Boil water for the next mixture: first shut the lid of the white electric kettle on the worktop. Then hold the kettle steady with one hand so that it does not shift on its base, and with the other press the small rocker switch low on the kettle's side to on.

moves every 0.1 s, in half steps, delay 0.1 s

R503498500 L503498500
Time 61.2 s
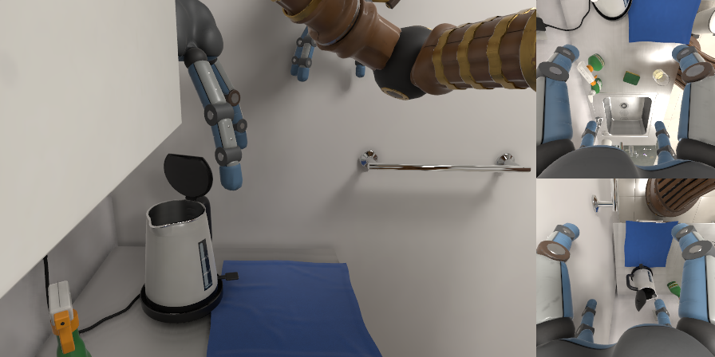C520 R537509455500600500431500428195t500390679i609500679m500609679r391500679e559457354 L472528356500600500569500572195t500610679i610500679m500390679r390500679e557502397

L503498502
L502498504e503484502
R506500499 L503500510500502500500e515476507
L503500515e514476505
L504500521502504501500e518472506
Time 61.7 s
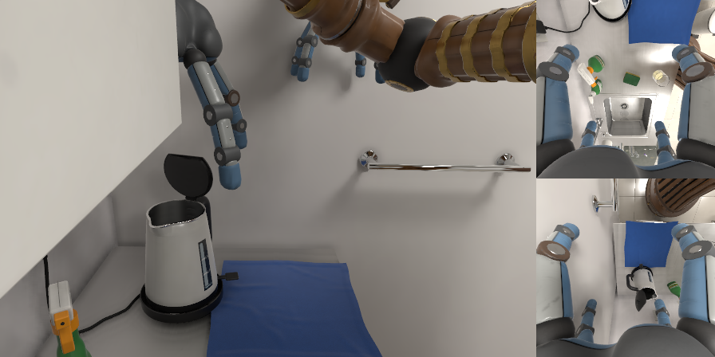C520 R537509455500600500431500428195t500390679i609500679m500609679r391500679e559457354 L472529358501600500570500571195t500610679i610500679m500390679r390500679e560497398

L503502525e527462508
L502506534500504503500e528472506
L501506541500506503500e520492503
L502508547503506502500
R503498500 L503508552503508502500
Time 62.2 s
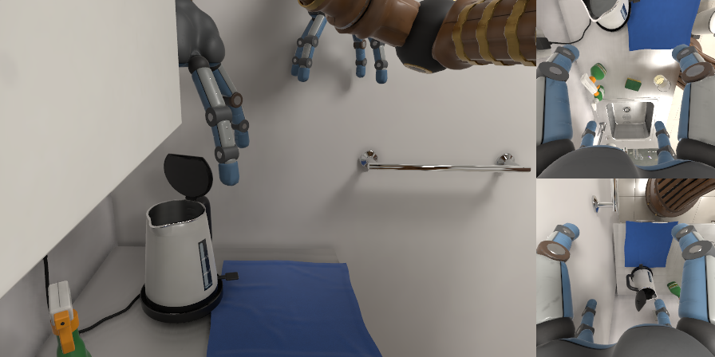C520 R538509455500600500431500428195t500390679i609500679m500609679r391500679e559456354 L471531369499600502573499568195t500610679i610500679m500390679r390500679e566492400

L503508555503508502500
L502508557503508502500
L500510558503508502500
L498510559503510502500
L497510563503510502500e504496501
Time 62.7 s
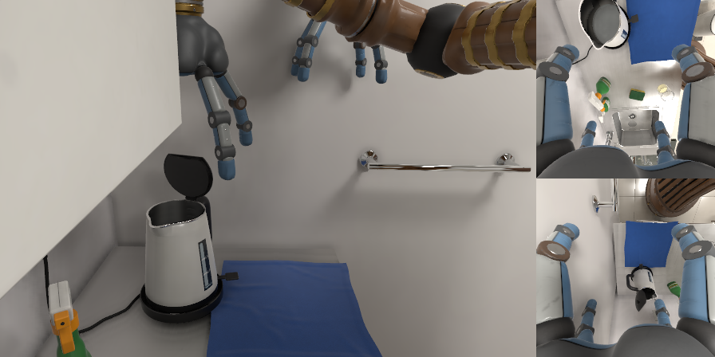C520 R538509455500600500431500428195t500390679i609500679m500609679r391500679e559457354 L471534385498600503579500562195t500610679i610500679m500390679r390500679e571494400

L496510568503510502500
L498506569505508504500
L500506566506508502500
L502508562504510501500
L504510561503510502500
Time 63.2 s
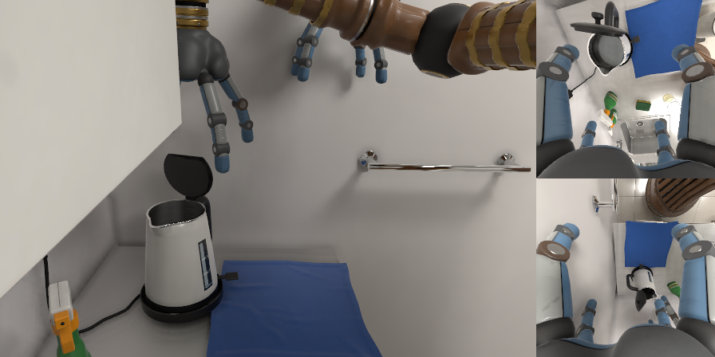C520 R538509455500600500431500428195t500390679i609500679m500609679r391500679e559457354 L469537404497600506584499555195t500610679i610500679m500390679r390500679e572493400

L505516559505508504500
L506522555e500502500
L504528544
L503536535
L502544524
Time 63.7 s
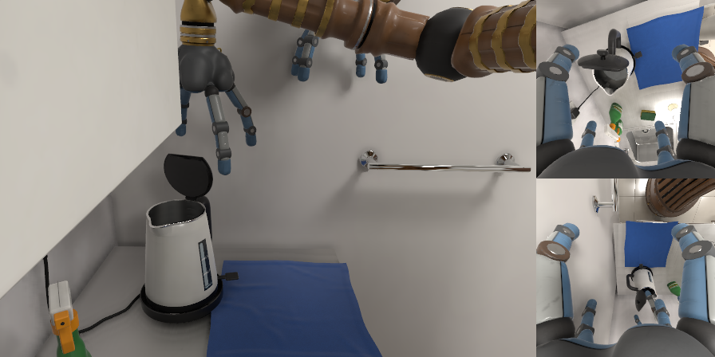C520 R538509455500600500431500428195t500390679i609500679m500609679r391500679e559457354 L470544419496600508586499552195t500610679i610500679m500390679r390500679e574496400

L503544512
L504540505
L504534498
L504526495
L501520496
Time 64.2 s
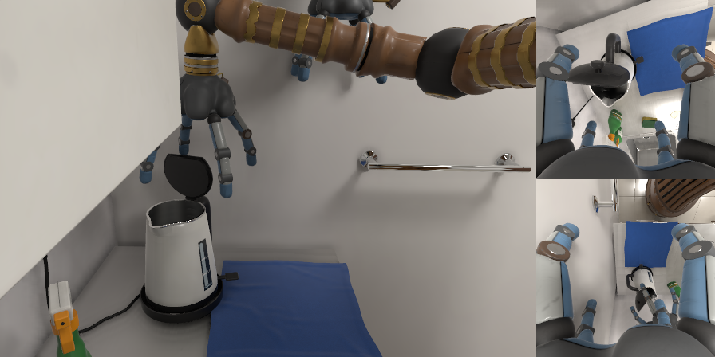C520 R538509455500600500431500428195t500390679i609500679m500609679r391500679e559457354 L470555420496600508586499552195t500610679i610500679m500390679r390500679e575502400

L500514497
L501508498e493500500
L503504500
hold
hold
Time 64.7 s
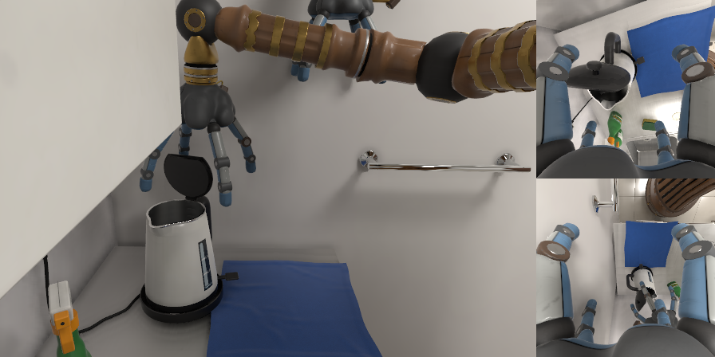C520 R538509455500600500431500428195t500390679i609500679m500609679r391500679e559457354 L470558420496600508586499552195t500610679i610500679m500390679r390500679e575503399

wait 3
L504496498
L505496496
hold
hold
L501500498
L501504498
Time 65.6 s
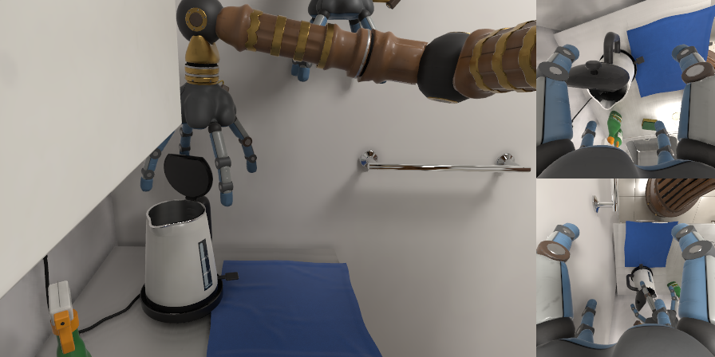C520 R538509455500600500431500428195t500390679i609500679m500609679r391500679e559457354 L470557420496600508586499552195t500610679i610500679m500390679r390500679e575503399

L501508496
L499504494
L499498492
L500496490
L499494489
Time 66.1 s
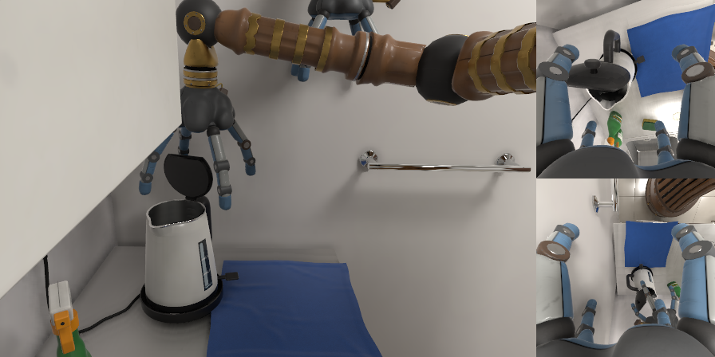C520 R538509455500600500431500428195t500390679i609500679m500609679r391500679e559457354 L469559419496600508586499552195t500610679i610500679m500390679r390500679e575504399

L497494485
L496496482
L496498479
L496496479
L497498478
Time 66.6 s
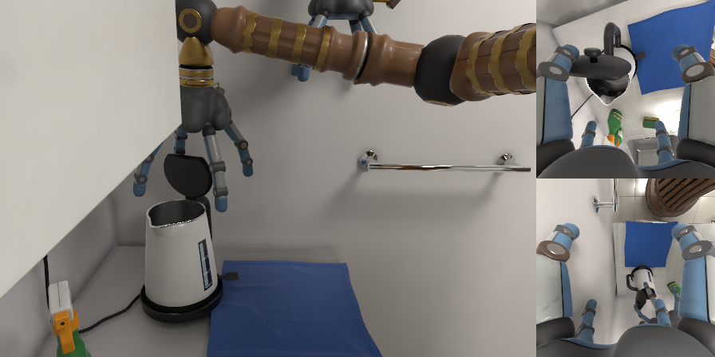C520 R538509455500600500431500428195t500390679i609500679m500609679r391500679e559457354 L468558414496600508586499552195t500610679i610500679m500390679r390500679e574504399

L496500476
L492502474
L490504474e481502498
L491508475e481502498
L496510476e484506498
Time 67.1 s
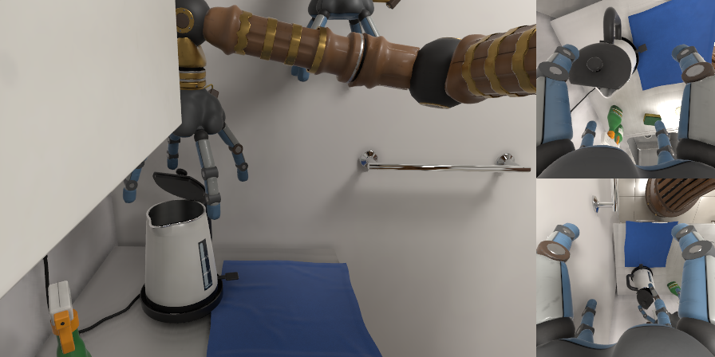C520 R538509455500600500431500428195t500390679i609500679m500609679r391500679e559457354 L465559408496600508586499552195t500610679i610500679m500390679r390500679e571505399

L497512475e487508497
L497512475
L496514476
L497516478
L497516480
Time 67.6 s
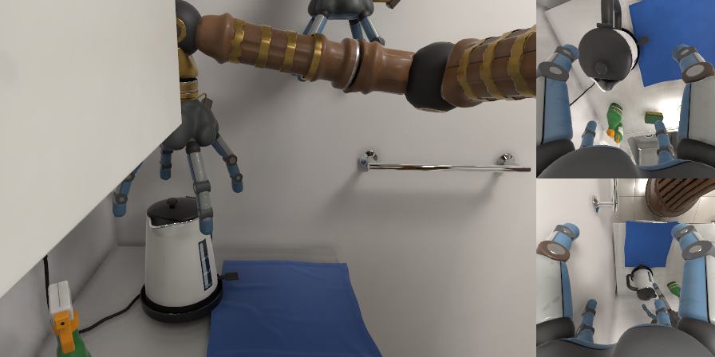C520 R538509455500600500431500428195t500390679i609500679m500609679r391500679e559457354 L463563402496600508586499552195t500610679i610500679m500390679r390500679e570508398

L496514482
L497514485
L500516487
L500516490
L500514490
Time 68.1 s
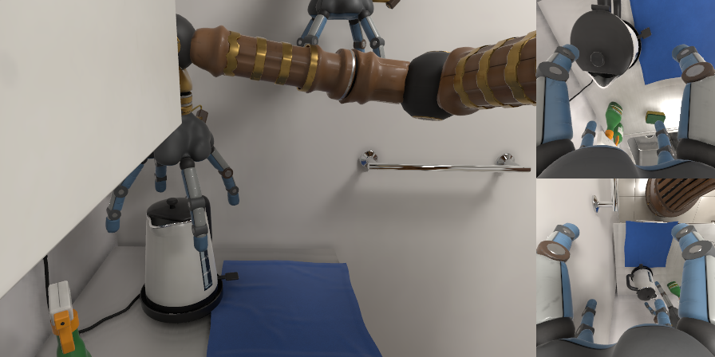C520 R537509455500600500431500428195t500390679i609500679m500609679r391500679e559457354 L462568397496600508586499552195t500610679i610500679m500390679r390500679e569511397

L500512493
L502510494
L502506497
L502504497
L502504497
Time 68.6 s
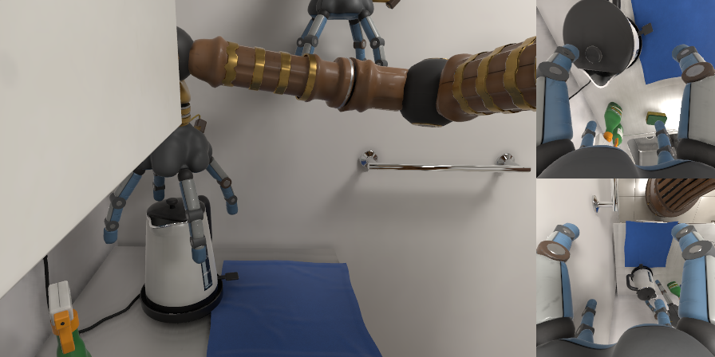C520 R538509455500600500431500428195t500390679i609500679m500609679r391500679e559457354 L462571396496600508586499552195t500610679i610500679m500390679r390500679e568513397

L504502498
hold
hold
L503498500
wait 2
L503502500
L503506500
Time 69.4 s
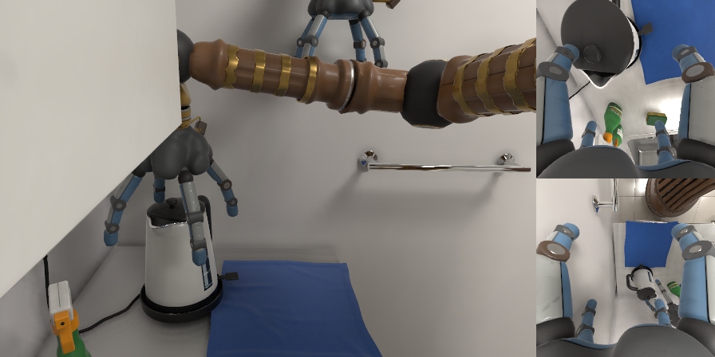C520 R538509455500600500431500428195t500390679i609500679m500609679r391500679e559457354 L462572396496600508586499552195t500610679i610500679m500390679r390500679e568514397

L503508500
L501508498
L501506498
L502506497
L504504498e497498500
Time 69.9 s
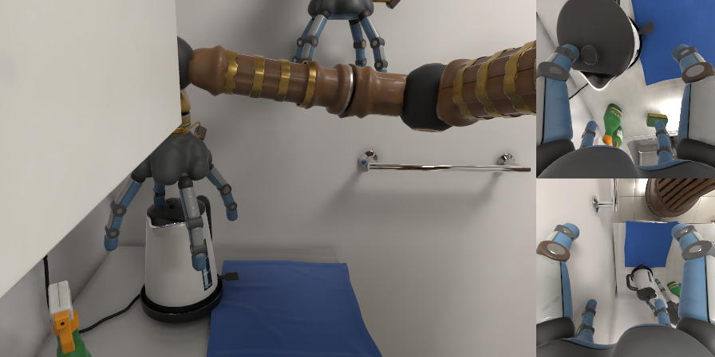C520 R538509455500600500431500428195t500390679i609500679m500609679r391500679e559457354 L461575396496600508586499552195t500610679i610500679m500390679r390500679e568515396

L504504498
hold
Li498500501
hold
hold
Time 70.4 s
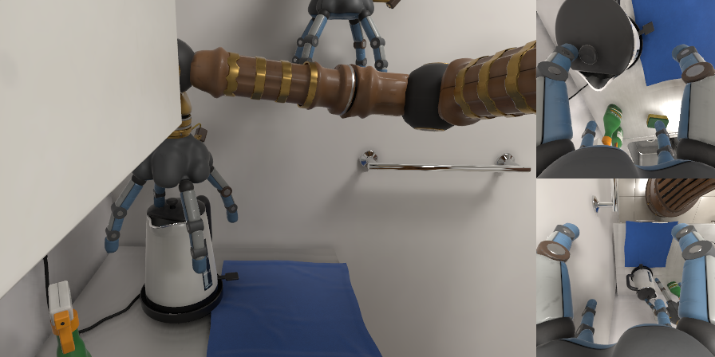C520 R538509455500600500431500428195t500390679i609500679m500609679r391500679e559457354 L462575396496599509586499552195t500610679i611500678m500390679r390500679e569515397

L503500500t500494500i493500501m500506500r506500500
L502496501t500489500i487500501m500511500r511500500
L502490501t500497501i493500502m500505502r505500502
L502486501t500489503i480500505m500517504r517500504
L501480506t500478503i465500504m500534504r534500504
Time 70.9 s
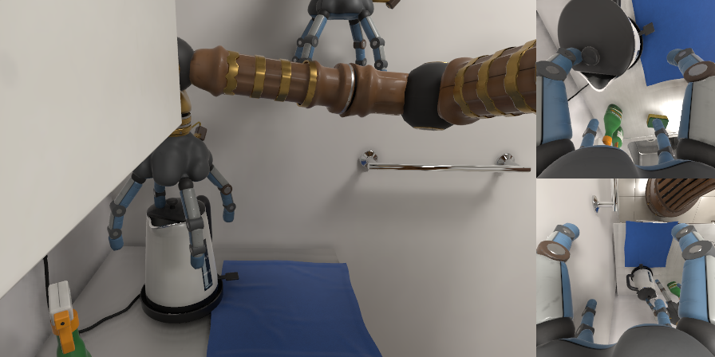C520 R537509455500600500431500428195t500390679i609500679m500609679r391500679e559457354 L462574396496600509586499552185t500603680i602500680m500398680r398500680e569514397

L500476510t500470502i455500501m500544501r544500501
L501476518t500477500i465500498m500534498r534500498
L500478526t500518496i527501495m500473495r473500495
L496482532
L492488537i538501496
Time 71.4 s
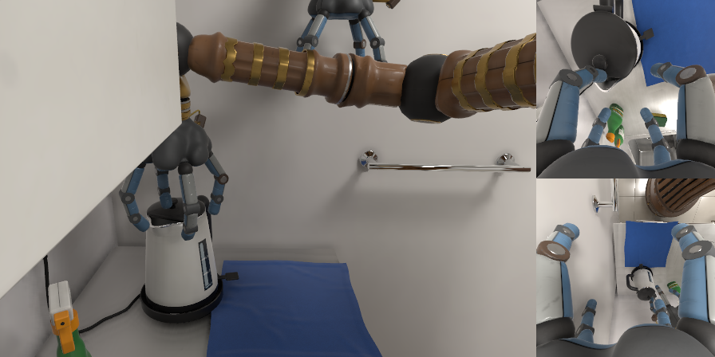C520 R538509455500600500431500428195t500390679i609500679m500609679r391500679e559457354 L461568401496600508585499552143t500586681i575499682m500424682r424500682e567510397

L492498540i515501497
L492508540t500502500i504500499e483492499
L492516540i499500500
L494522538t500499500m500499500r499500500
L497528530t500499500
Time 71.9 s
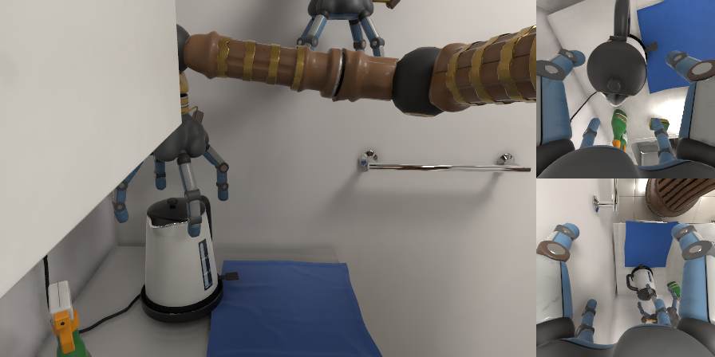C520 R538509455500600500431500428195t500390679i609500679m500609679r391500679e559457354 L458571412496600508586499552176t500599679i599500678m500403679r403500679e564509397

L500532526
L501534521
L501536518
L499534512
L498530506
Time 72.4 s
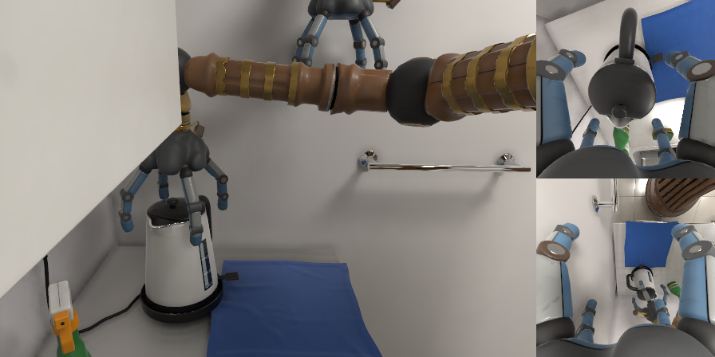C520 R538509455500600500431500428195t500390679i609500679m500609679r391500679e559457354 L457581419496600508586499552176t500598679i598500679m500402679r402500679e563514396

L502524501
L503520500e492506497
L503518500
L503514500
L503510500
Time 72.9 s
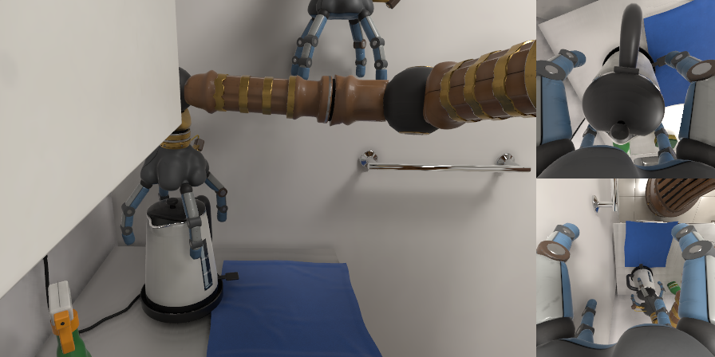C520 R538509455500600500431500428195t500390679i609500679m500609679r391500679e559457354 L456587420496600508586499552176t500598679i598500679m500402679r402500679e562517395

L503504500
hold
hold
L502498497
Le487526490
L501498498e485552481
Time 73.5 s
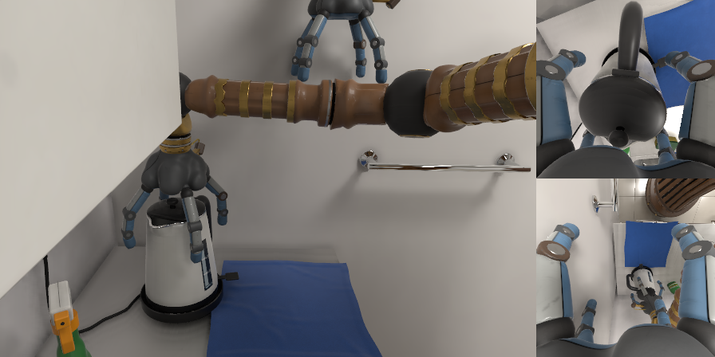C520 R538509455500600500431500428195t500390679i609500679m500609679r391500679e559457354 L456588420496600508586499552176t500598679i598500679m500402679r402500679e562519394

Le481562475
Le480558474
Le478554473
Le475552470
Le473550469
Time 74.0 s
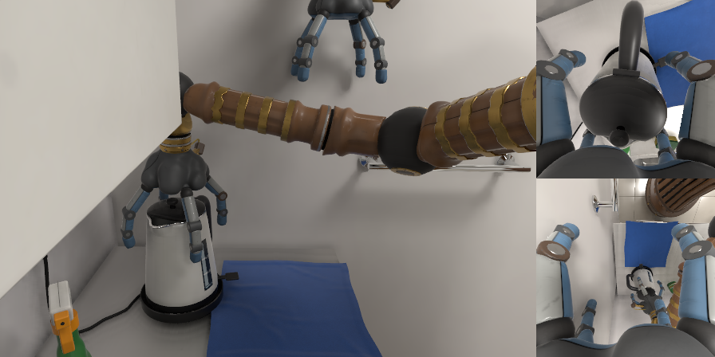C520 R537509455500600500431500428195t500390679i609500679m500609679r391500679e559457354 L456588420496600508586500552176t500598679i598500679m500402679r402500679e559536387

Le470546470
Le469542468
Le469540468
Le467536467
Le467534467
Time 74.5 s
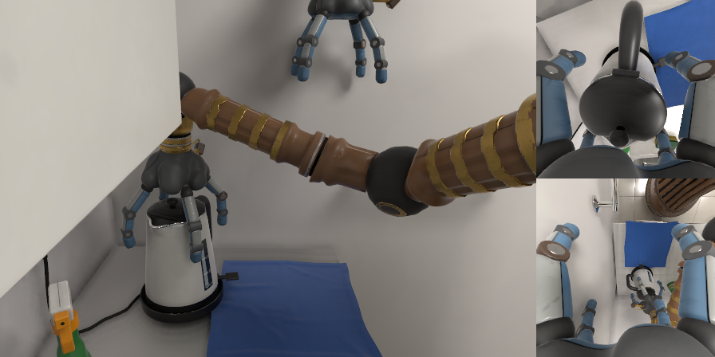C520 R537509455500600500431500428195t500390679i609500679m500609679r391500679e559457354 L456589420496600507586500552176t500598679i598500679m500402679r402500679e553548378

Le464530468
Le464526468
Le466522469
Le466522469
Le465518470
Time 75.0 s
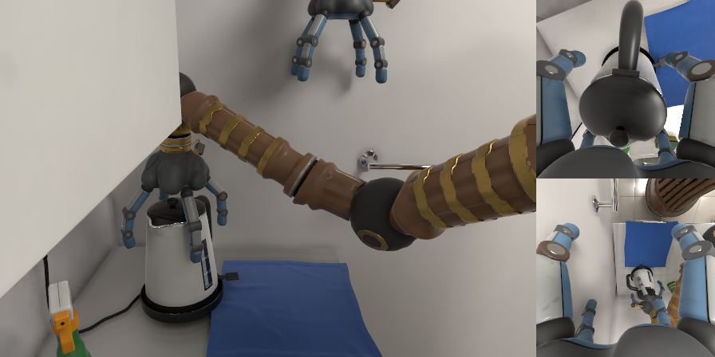C520 R537509455500600500431500428195t500390679i609500679m500609679r391500679e559457354 L456589420496600508586500552176t500598679i598500679m500402679r402500679e546557369

L503498500
hold
hold
hold
Rt500505502i497500501m500497501r503500501
Rt500536511i487501506m500487506r513501506
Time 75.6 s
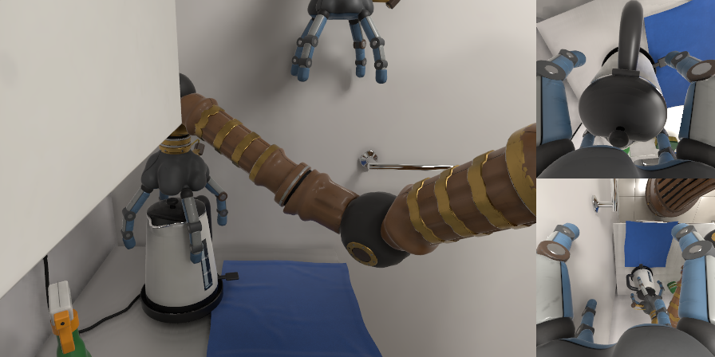C520 R538509455500600500431500428195t500391679i609500679m500609679r391500679e559457354 L456589420496600508586499552176t500598679i598500679m500402679r402500679e544558367

Rt500575510i460503512m499460512r540502512
Rt500603493i436505510m499436510r564503510
Rt500597471i439504504m499439504r561503504
Rt500558474i462502500m500462500r538502500
Rt500523485
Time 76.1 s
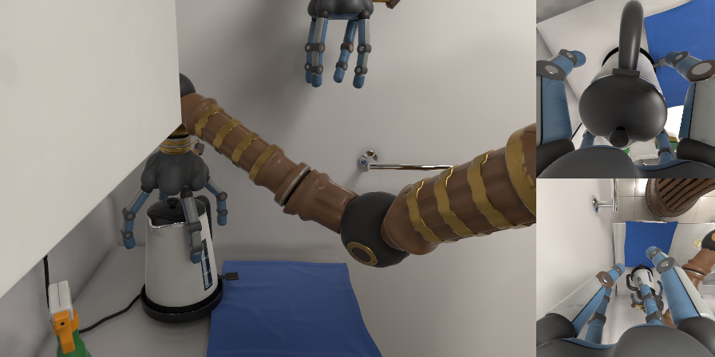C520 R537509455500600500431500428012t500513672i544505691m499544691r456503691e559457354 L456589420496600508586499552176t500598679i598500679m500402679r402500679e544558367

Rt500507495i499500499m500499500r501500499
Rt500497502i495499493m500495493r505499493
Rt500491507i493497474m501492474r507497474
Rt500485510i494496452m501495452r506497452
Rt500479513i504496452m501505452r496498452
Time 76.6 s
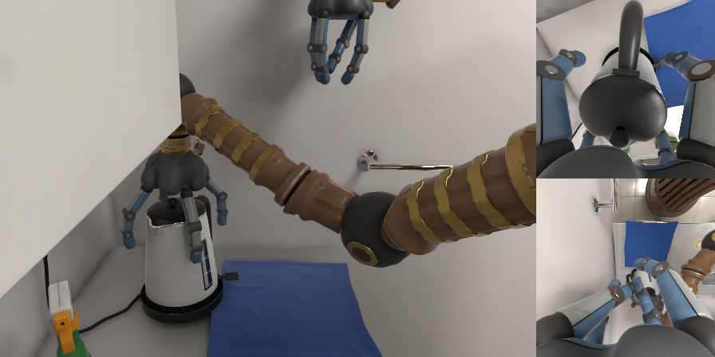C520 R537509455500600500431500428000t500521666i525503673m499531676r475502672e559457354 L456589420496600508586499552176t500598679i598500679m500402679r402500679e544558367

Rt500476515i510498471r490499471
Rt500487507
Ri504500497m500502495r496499497
Rm500501498
Ri501500499r499500499 Lt500495500i494500500m500506500r506500500
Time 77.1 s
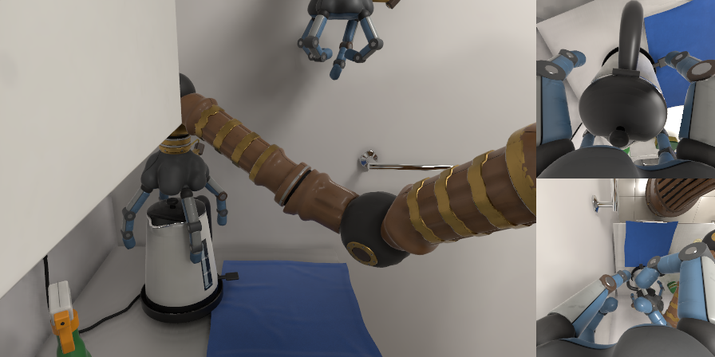C520 R537509455500600500431500428014t500500679i534500632m500534632r466500632e559457354 L456589420496600508586499552176t500598679i598500679m500402679r402500679e544558367

R503502500 Lt500489500i489500500m500511500r511500500
R502504497502498501500 Lt500489500i488500500m500512500r512500500
R500506493500494503500 Lt500493500i494500500m500506500r506500500
R500510490502494504500 Lt500504501i496500501m500504501r504500501
R500514490503492502500 Lt500495501i483500501m500517501r517500501
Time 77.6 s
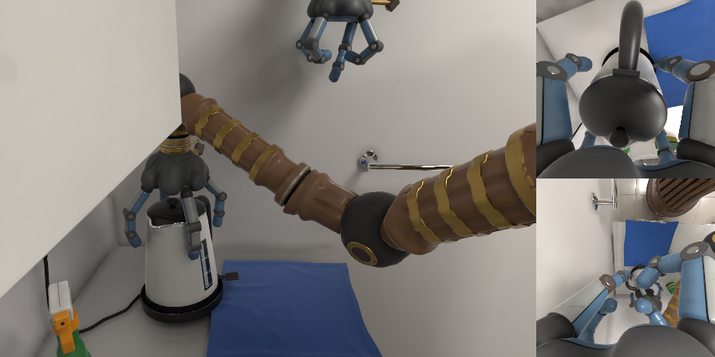C520 R537511454499600501433500426015t500500679i534500632m500534632r466500632e559457352 L456589420496600508586499552154t500587679i586500679m500414679r414500679e544558367

R500518490503490502500 Lt500501500i499500500m500501500r501500500
R499522489504488505500 Lt500498500i499500500m500500499r500500499
R495524486504486505500 Lt500500499i507500499m500492499r492500499
R494528488505486506500 Lm500496500r496500500
R495532486505484506500
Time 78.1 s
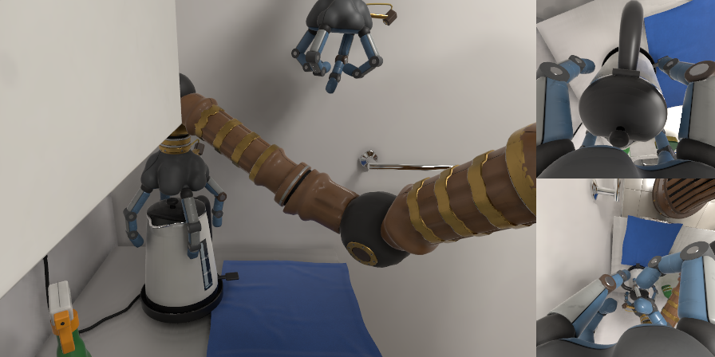C520 R535518451494600504443500418015t500500679i534500632m500534632r466500632e560460346 L456589420496600508586499552149t500585679i583500679m500416679r416500679e544558367

R495536484505482506500
R493538482505482509500
R491540478505480509500
R491542478507478508500
R493546480508476509500
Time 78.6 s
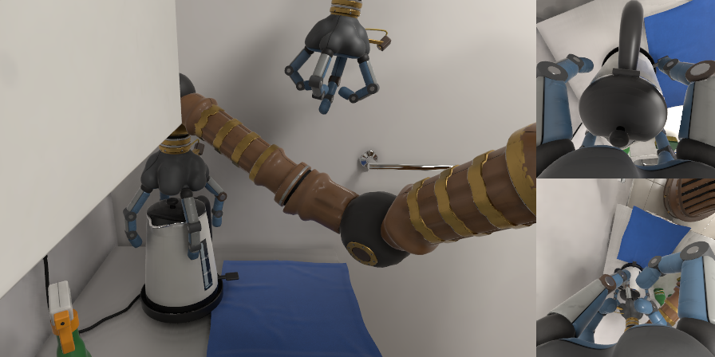C520 R531529446486599507459501409015t500500679i534500632m500534632r466500632e561465338 L456589420496600508586499552150t500585679i584500679m500415679r415500679e544558367

R493552480507474510500
R490554480507474510500
R488556483507474510500
R488556483509472512500
R489556481509472512500
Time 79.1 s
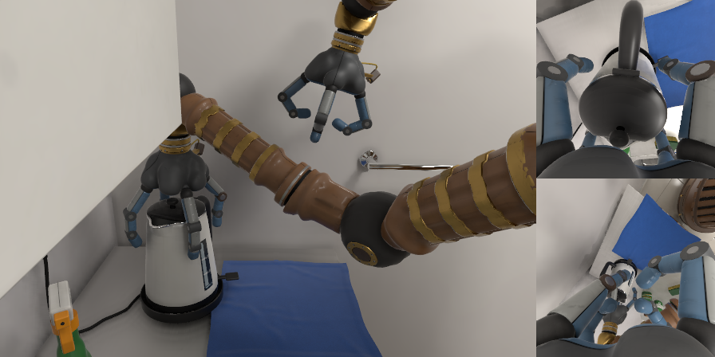C520 R527545440474596509484505401015t500500679i534500632m500534632r466500632e563472331 L456589420496600508586499552150t500585679i584500679m500415679r415500679e544558367

R490558480509472512500
R487562480509472512500
R485564483509470512500e498534496
R484564485507470513500e495518506
R482564484507470513500e494514511
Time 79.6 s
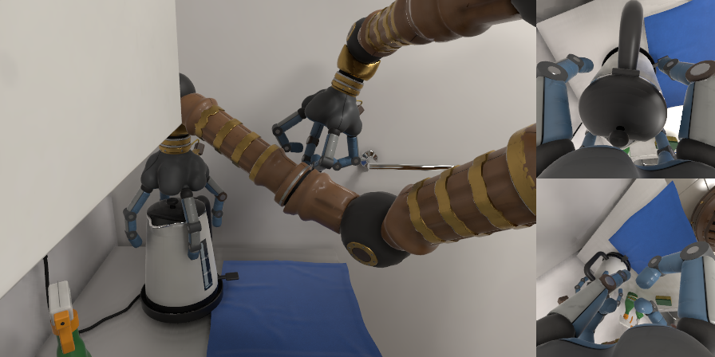C520 R521562435462592507512513402015t500500679i534500632m500534632r466500632e563480328 L456589420496600508586499552150t500585679i584500679m500415679r415500679e544558367

R481566483509470512500e493516512
R482566484510470513500e492520517
R481560485509470515500e489514524
R480558487507470513500e486508532
R477554487509472512500e488524529 Le490498500
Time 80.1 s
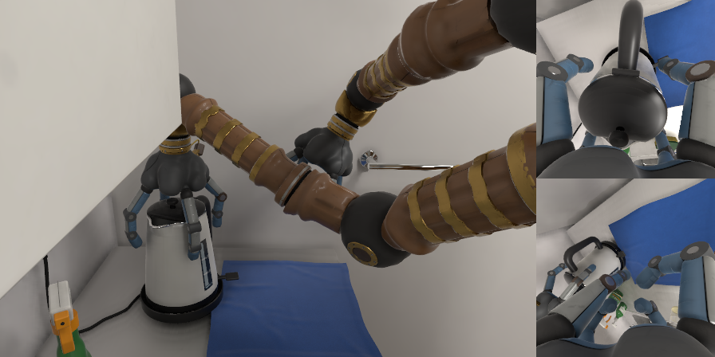C520 R514580431450587501538523411015t500500679i534500632m500534632r466500632e561483332 L456588420496600508586499552150t500585679i584500679m500415679r415500679e544557367

R474556488509472512500e490544525 Le490504500
R473552489507472510500e487526533
R472548491507474510500e487524540
R472548491506474512500e490542533
R472546491506474512500
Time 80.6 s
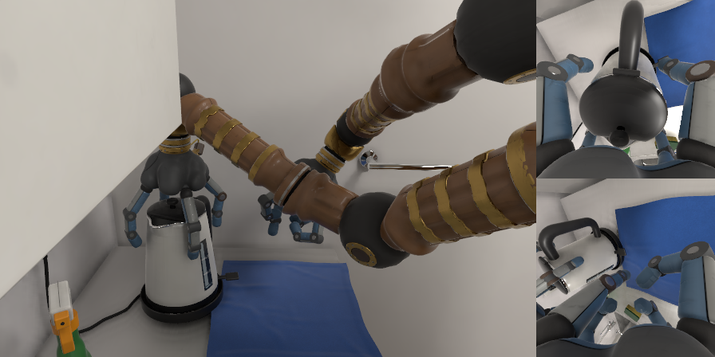C520 R505595428442581493557534425015t500500679i534500632m500534632r466500632e559493339 L456589420496600508586499552150t500585679i584500679m500415679r415500679e543558366

R473542492507476510500e495546526
R475538493507478510500e491522538
R475536493505478509500e489514544
R475532496505480509500
R476528499505484506500
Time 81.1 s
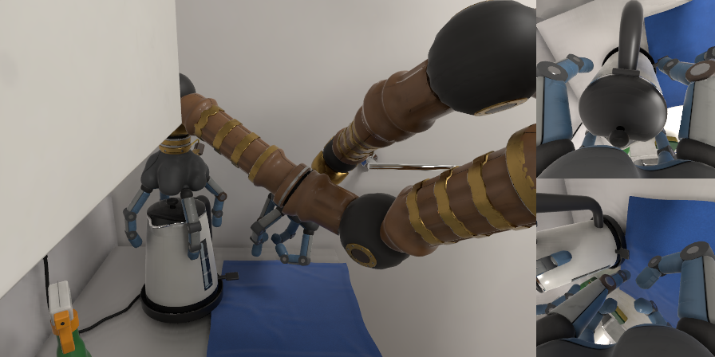C520 R497606425438577484569544442015t500500679i534500632m500534632r466500632e557501346 L456589420496600508586499552150t500585679i584500679m500415679r415500679e543559366

R474524500504488505500
R473520499502492504500
R476518499
R477512500
R482508501
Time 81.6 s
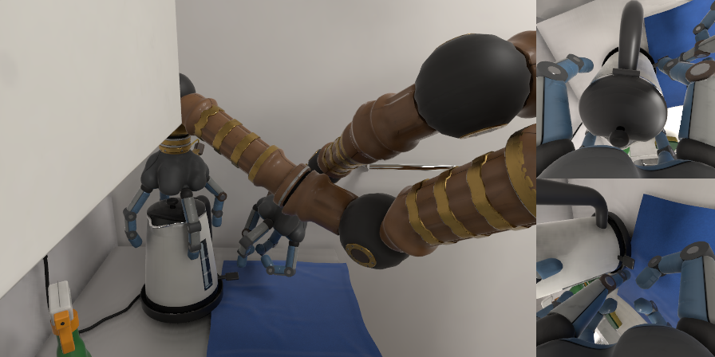C520 R489612425437575481571547447015t500500679i534500632m500534632r466500632e557507350 L456589420496600508586499552150t500585679i584500679m500415679r415500679e543559366

R486506502
R489504501
R492502501
R494500501
R499500502
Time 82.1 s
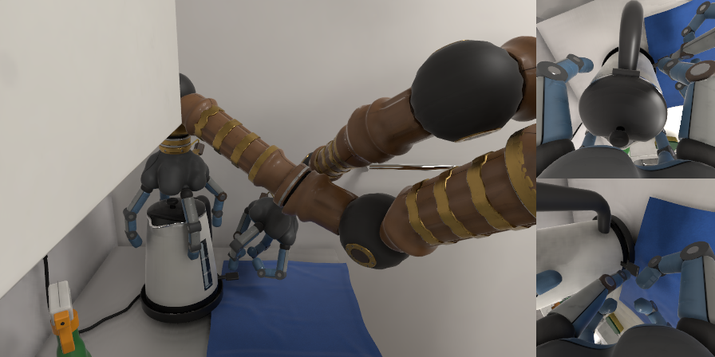C520 R485614426437575482571547447015t500500679i534500632m500534632r466500632e557508352 L456589420496600508586499552150t500585679i584500679m500415679r415500679e543559366

hold
hold
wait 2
R504496498
R506496499 L504498501
R506496499
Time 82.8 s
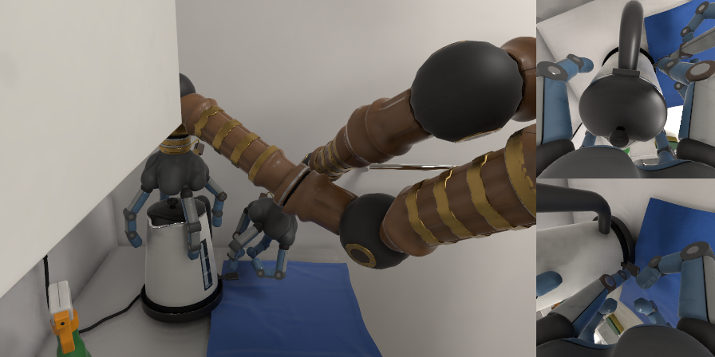C520 R485614426437575482571547447015t500500679i534500632m500534632r466500632e557508352 L456589420496600508586499552150t500585679i584500679m500415679r415500679e543559366

hold
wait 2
Lt500493500i494500500m500505500r505500500
Lt500487500i489500500m500510500r510500500
Lt500488500i487500500m500512500r512500500
Li488500500m500512500r512500500
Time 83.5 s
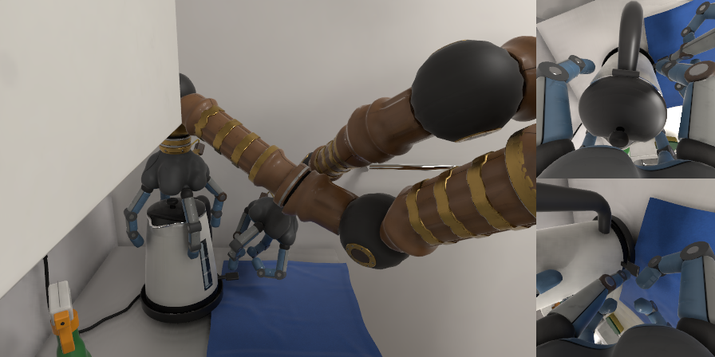C520 R485613426437575482571547447015t500500679i534500632m500534632r466500632e557508352 L456589420496600508586499552134t500575679i577500679m500422679r422500679e543559366

Lt500497500i495500500m500505500r505500500
Lt500497500i501500500m500501500r499500500
Lt500496500i501500500m500499500r499500500
Lt500498500i494500500m500506500r506500500
Lt500492499i484500498m500516498r516500498
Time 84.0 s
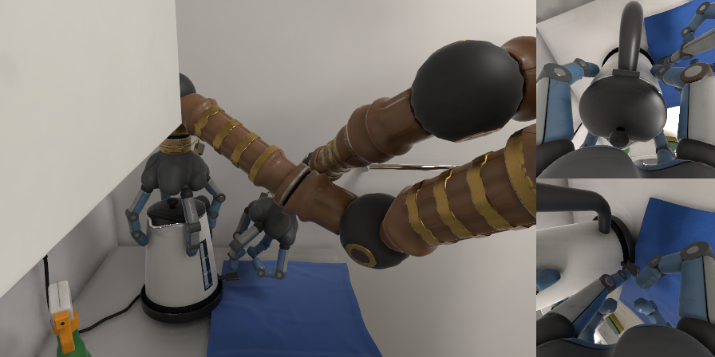C520 R485613426437575482571547447015t500500679i534500632m500534632r466500632e557508352 L456589420496600508586499552122t500569679i573500679m500427679r427500679e543559366

Lt500486498i475500497m500525497r524500497
Lt500485498i475499496m500525496r524499496
hold
Lt500486498m500523497r523499497
Lt500487498i477499497m500522497r522499497
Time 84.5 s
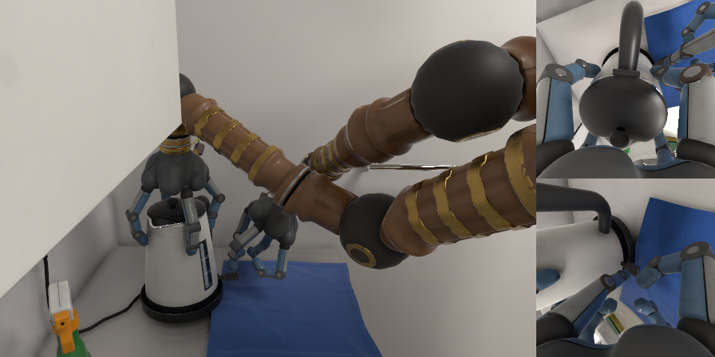C520 R485613426437575482571547447015t500500679i534500632m500534632r466500632e557508352 L456589420496600508586499552119t500568679i570501678m500430679r429500679e543559366

Li478499497m500521497r521499497
Lt500488498i479499497
Lm500520497r520499497
hold
R502502501
R502506501
R503508500e495496519
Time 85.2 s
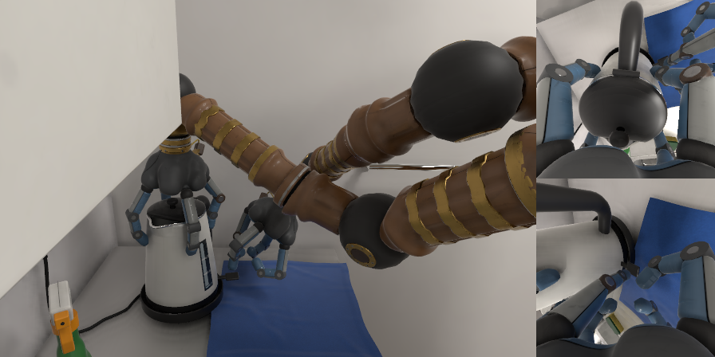C520 R485614426437575482571547447015t500500679i534500632m500534632r466500632e557508352 L456589420496600508586499552119t500568679i571501678m500430679r429500679e543559366

R503508500e494492521
R502508501e497500518
R503510500
R503508500
R503506500
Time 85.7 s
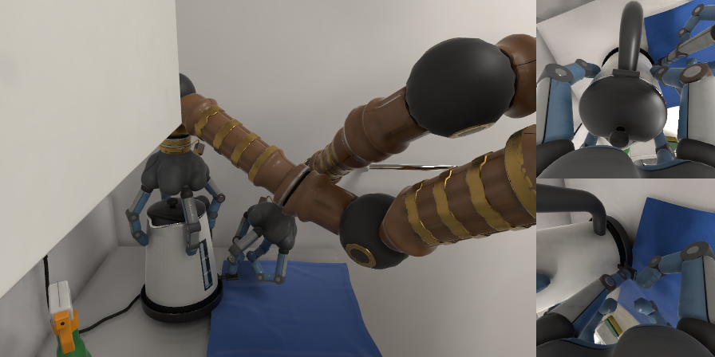C520 R485617426437575482571547447015t500500679i534500632m500534632r466500632e556507354 L456589420496600508586499552119t500568679i571501678m500430679r429500679e543559366

R503506500
R503506500
R503504500 Lt500489499i480498498r519500498
R503504500
R503504500
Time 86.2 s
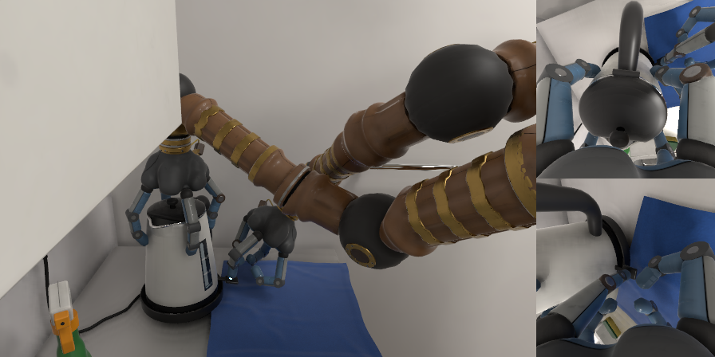C520 R485619426437575482571547447015t500500679i534500632m500534632r466500632e556509355 L456589420496600508586499552119t500568679i571501679m500430679r429500679e543559366

hold
R503502500 Lt500488498i479498497m501520497r521499497
hold
L503496500
hold
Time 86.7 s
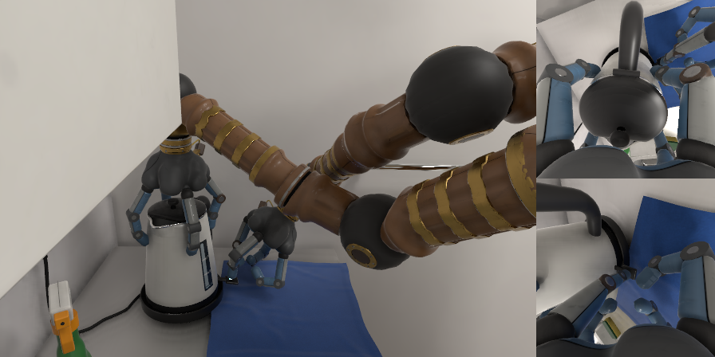C520 R485619426437575482571547447015t500500679i534500632m500534632r466500632e556509355 L456589420496600508586499552119t500568679i570501679m500430679r429501679e543559366

hold
R503504500t500501500
R503506500
R503506500
R503508500
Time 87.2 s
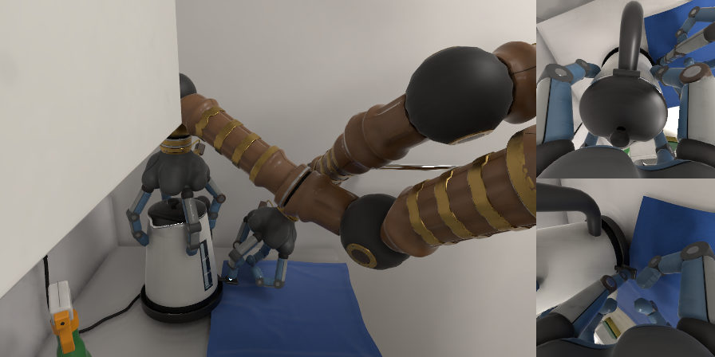C520 R485619426437575482571547447014t500500679i534500632m500534632r466500632e556509355 L456589420496600508586499552119t500568679i570501679m500430679r429501679e544559366

hold
hold
R504502498
R504498498t500499500
R504490498
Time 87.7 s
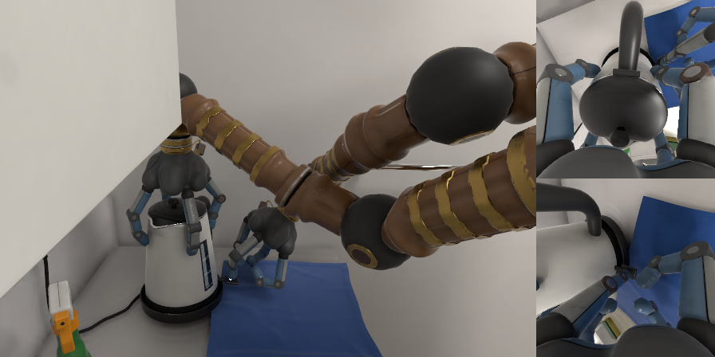C520 R485619426437575482571547447015t500500679i534500632m500534632r466500632e556509355 L456589420496600508586500552119t500568679i571501679m500430679r429501679e543559366

R508480499
R514470498
R520464500
R528460504 Lr519500497
R532458504
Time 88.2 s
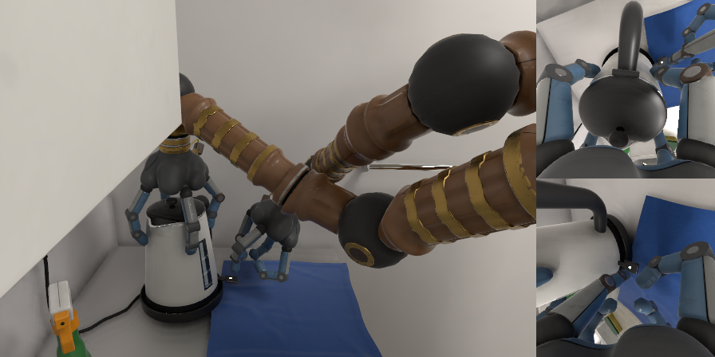C520 R488613426437575482571547447015t500499679i534500632m500534632r466500632e556504352 L456589420497600508586499552119t500568679i571500679m500430679r429500679e543558367

R535460504
R537460501
R542458502
R547460501 Lt500490499i480498498m501519498r519500498
R547464501
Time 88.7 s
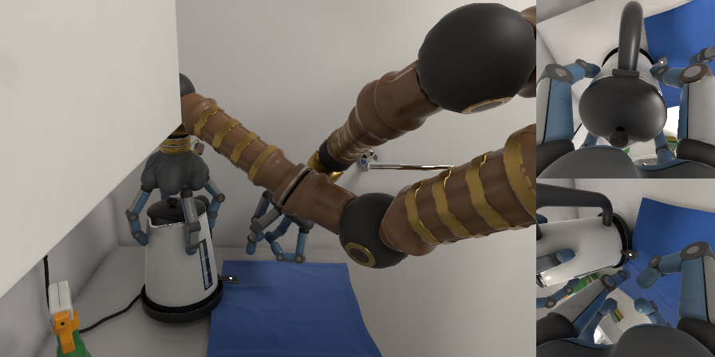C520 R498601427437575482571547447015t500499679i534500632m500534632r466500632e556497348 L456589420496600508586499552119t500568679i571500679m500430679r429500679e543559366

R547466501
R546470503 Lt500489498i479498497m501520497
R543474503
R539476502
R533480503
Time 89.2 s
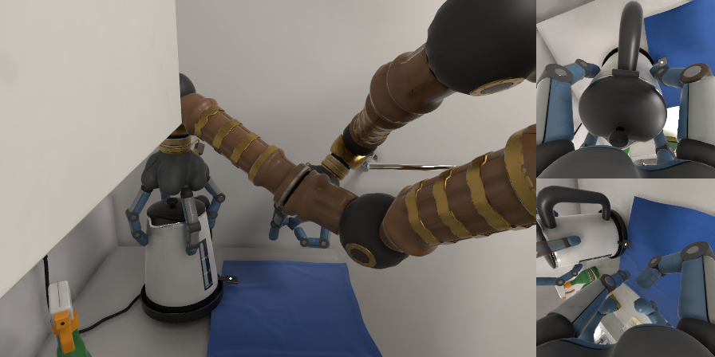C520 R510593427437575482571547447015t500499679i534500632m500534632r466500632e557493346 L456589420496600508586499552119t500568678i571500679m500429679r429500679e543559366

R527484501
R523488500
R517490501
R513494500
R507496500
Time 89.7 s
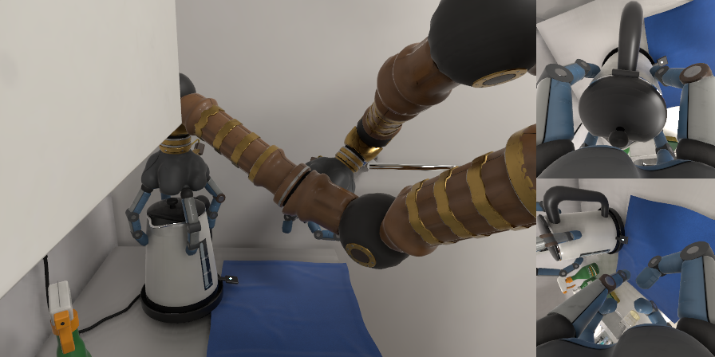C520 R516590427437575482571547447015t500499679i534500632m500534632r466500632e557492346 L456589420496600508586499552119t500568678i571500679m500429679r429500679e543559366

hold
R503498500
hold
Lt500492499i484499498m501515498r514500499
Lt500497500i495500500m500505500r505500500
Lt500501500i501500500m500499500r499500500
Lt500501500i501500500m500499500r499500500
Lt500502500i502500500m500499500r498500500
Lt500502500i502500500m500498500r498500500
Lt500507500i505500500m500495500r495500500
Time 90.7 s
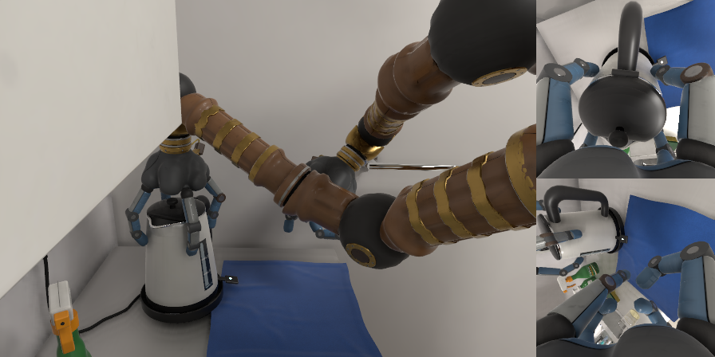C520 R516589427437575482571547447015t500499679i534500632m500534632r466500632e556491346 L456589420496600508586499552124t500571679i574500679m500427679r426500679e543559366

Lt500512500i510500500m500489500r490500500
Lt500515500i514500500m500486500r486500500
Li509500500m500491500r491500500
hold
hold
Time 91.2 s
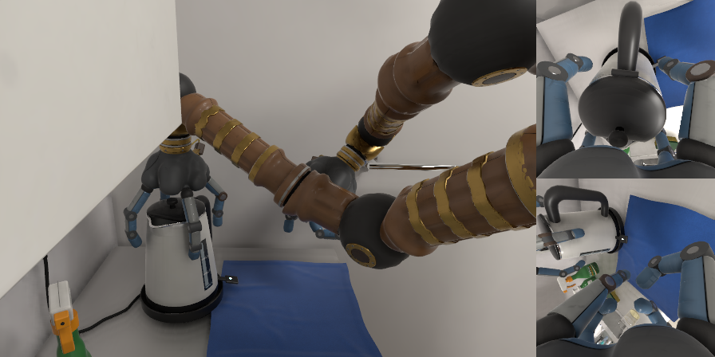C520 R516589427437575482571547447015t500499679i534500632m500534632r466500632e556491346 L456589420496600508586499552154t500587679i587500679m500413679r413500679e543559366

hold
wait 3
L503494500t500504500i504500500m500496500r496500500
L503490500t500509500i510500500m500490500r490500500
L503484500502500504500t500515500i515500500m500485500r485500500
L504480501504500505500t500516500i517500500m500483500r483500500
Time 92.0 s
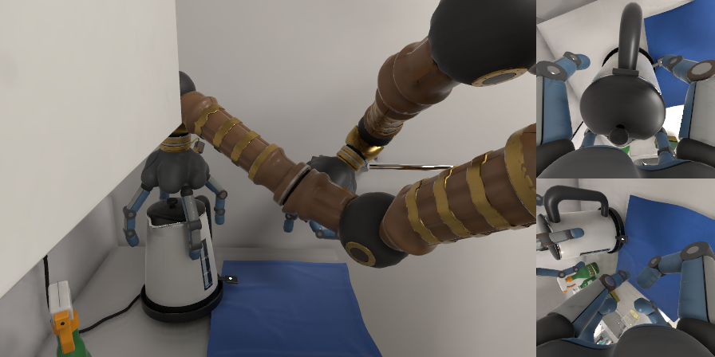C520 R516589427437575482571547447015t500499679i534500632m500534632r466500632e556491346 L456587420495599509586500552174t500597679i597500679m500404679r404500679e543559367

L506474499505500506500t500512500i513500499m500487499r487500499
L504466498507500508500t500506500
L504462498507500508500i502500500
L502458497508500509500m500499500r499500500
L503452492510500510500
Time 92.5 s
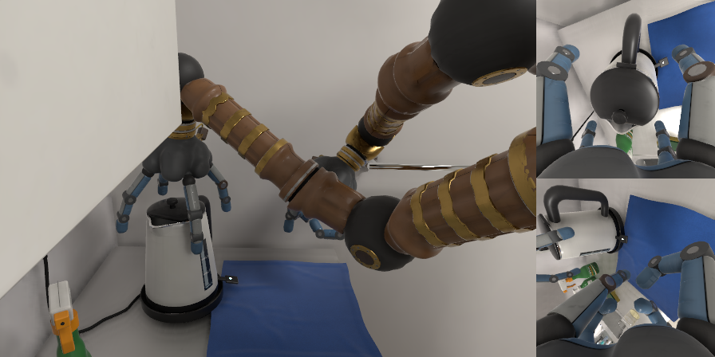C520 R516589427437575482571547447015t500499679i534500632m500534632r466500632e556491346 L456578420488598516585503552195t500610679i610500679m500391679r391500678e546560366

L504448485509500512500
L503446482509500512500
L502446484510500513500
L502446484512498514500
L501444483513498513500
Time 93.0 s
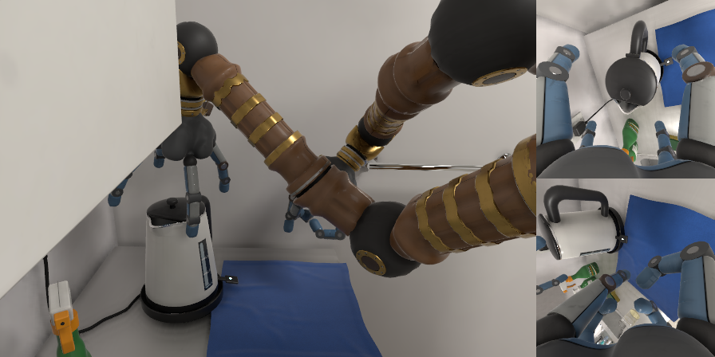C520 R516589427437575482571547447015t500499679i534500632m500534632r466500632e556491346 L456563416476594525585508553195t500610679i610500679m500390679r390500678e548562365

L499442479511500511500
L497444475510500513500
L496448472510500513500
L496452472510500513500
L496456472510500513500
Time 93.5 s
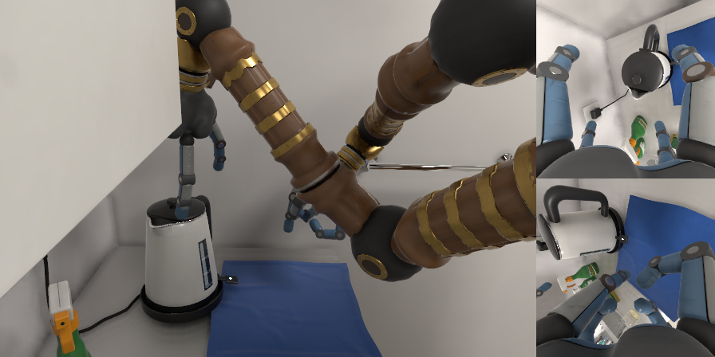C520 R516589427437575482571547447015t500499679i534500632m500534632r466500632e556491346 L454548409465587535583512554195t500610679i610500679m500390679r390500678e548563364

L498458473510500513500
L498460473510498510500
L497464475508498509500
L494470478508500509500
L496478479507500508500
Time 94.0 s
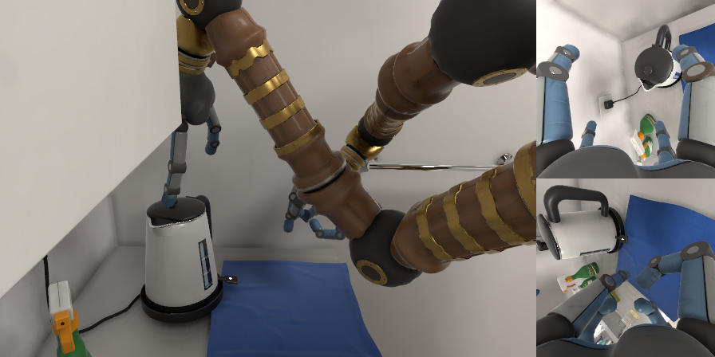C520 R516589427437575482571547447015t500499679i534500632m500534632r466500632e556492346 L452538402456579543582515555195t500610679i610500679m500390679r390500678e547564363

L497482480505500506500
L498484486504500505500
L502490491502500504500
L502494497
L503496500
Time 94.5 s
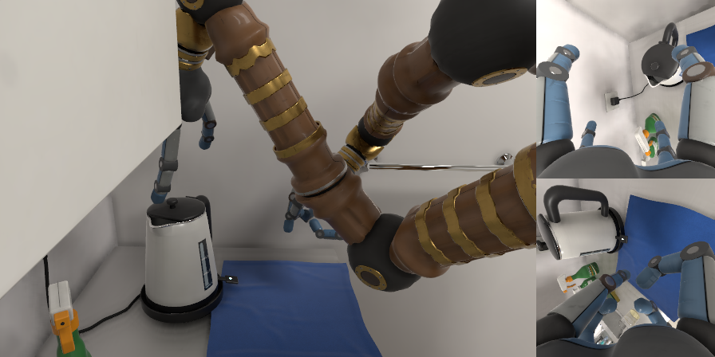C520 R516589427437575482571547447015t500499679i534500632m500534632r466500632e556492346 L450535399453576545581517556195t500610679i610500679m500390679r390500678e546565362

L504496501
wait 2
Ri500500501m500500501r500500501
Rt500484506i504500513m500505513r496500513
Rt500448513i524500537m500524537r476500537
Rt500421507i555500544m500555544r445500544
Rt500416494i567500529m500567529r433500529
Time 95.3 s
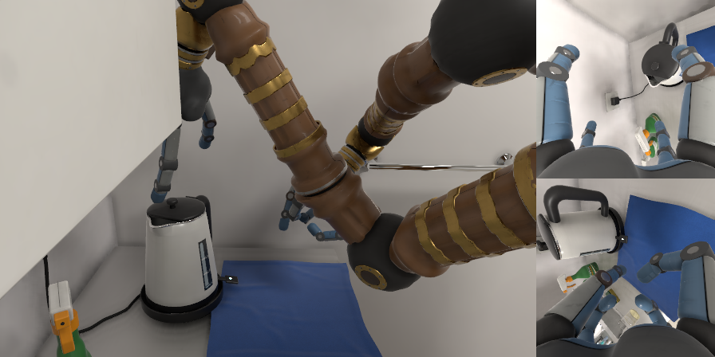C520 R516589427437575482571547447065t500463690i548500661m500548661r452500661e556492346 L450535399453576545581517556195t500610679i610500679m500390679r390500678e546565362

hold
Rt500471491i524500499m500524499r476500499
hold
hold
Rt500499499
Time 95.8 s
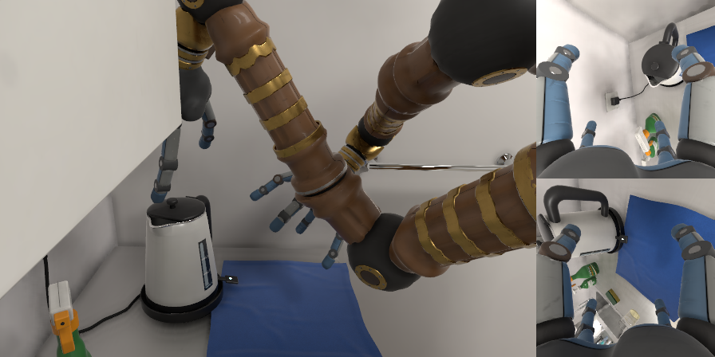C520 R516589427437575482571547447195t500391680i610500679m500610679r390500679e556492346 L450535399453576545581517556195t500610679i610500679m500390679r390500678e546565362

hold
hold
hold
hold
hold
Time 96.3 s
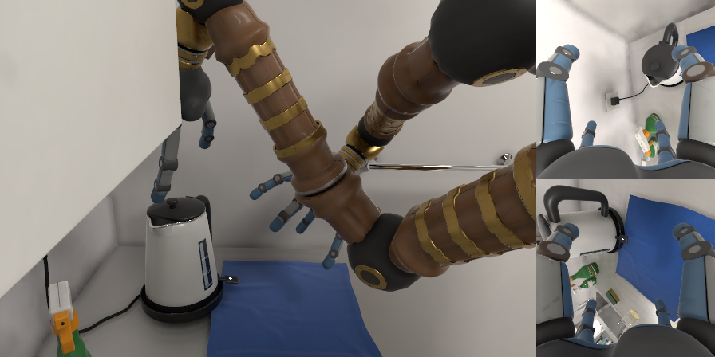C520 R516589427437575482571547447195t500390679i610500679m500610679r390500679e556492346 L450535399453576545581517556195t500610679i610500679m500390679r390500678e546565362

hold
hold
hold
hold
hold
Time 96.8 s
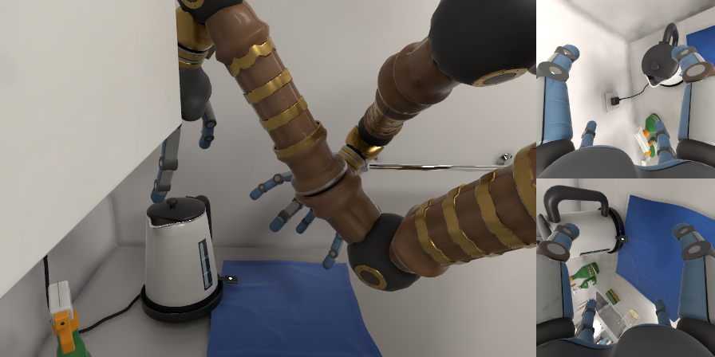C520 R516589427437575482571547447195t500390679i610500679m500610679r390500679e556492346 L450535399453576545581517556195t500610679i610500679m500390679r390500678e546565362

done
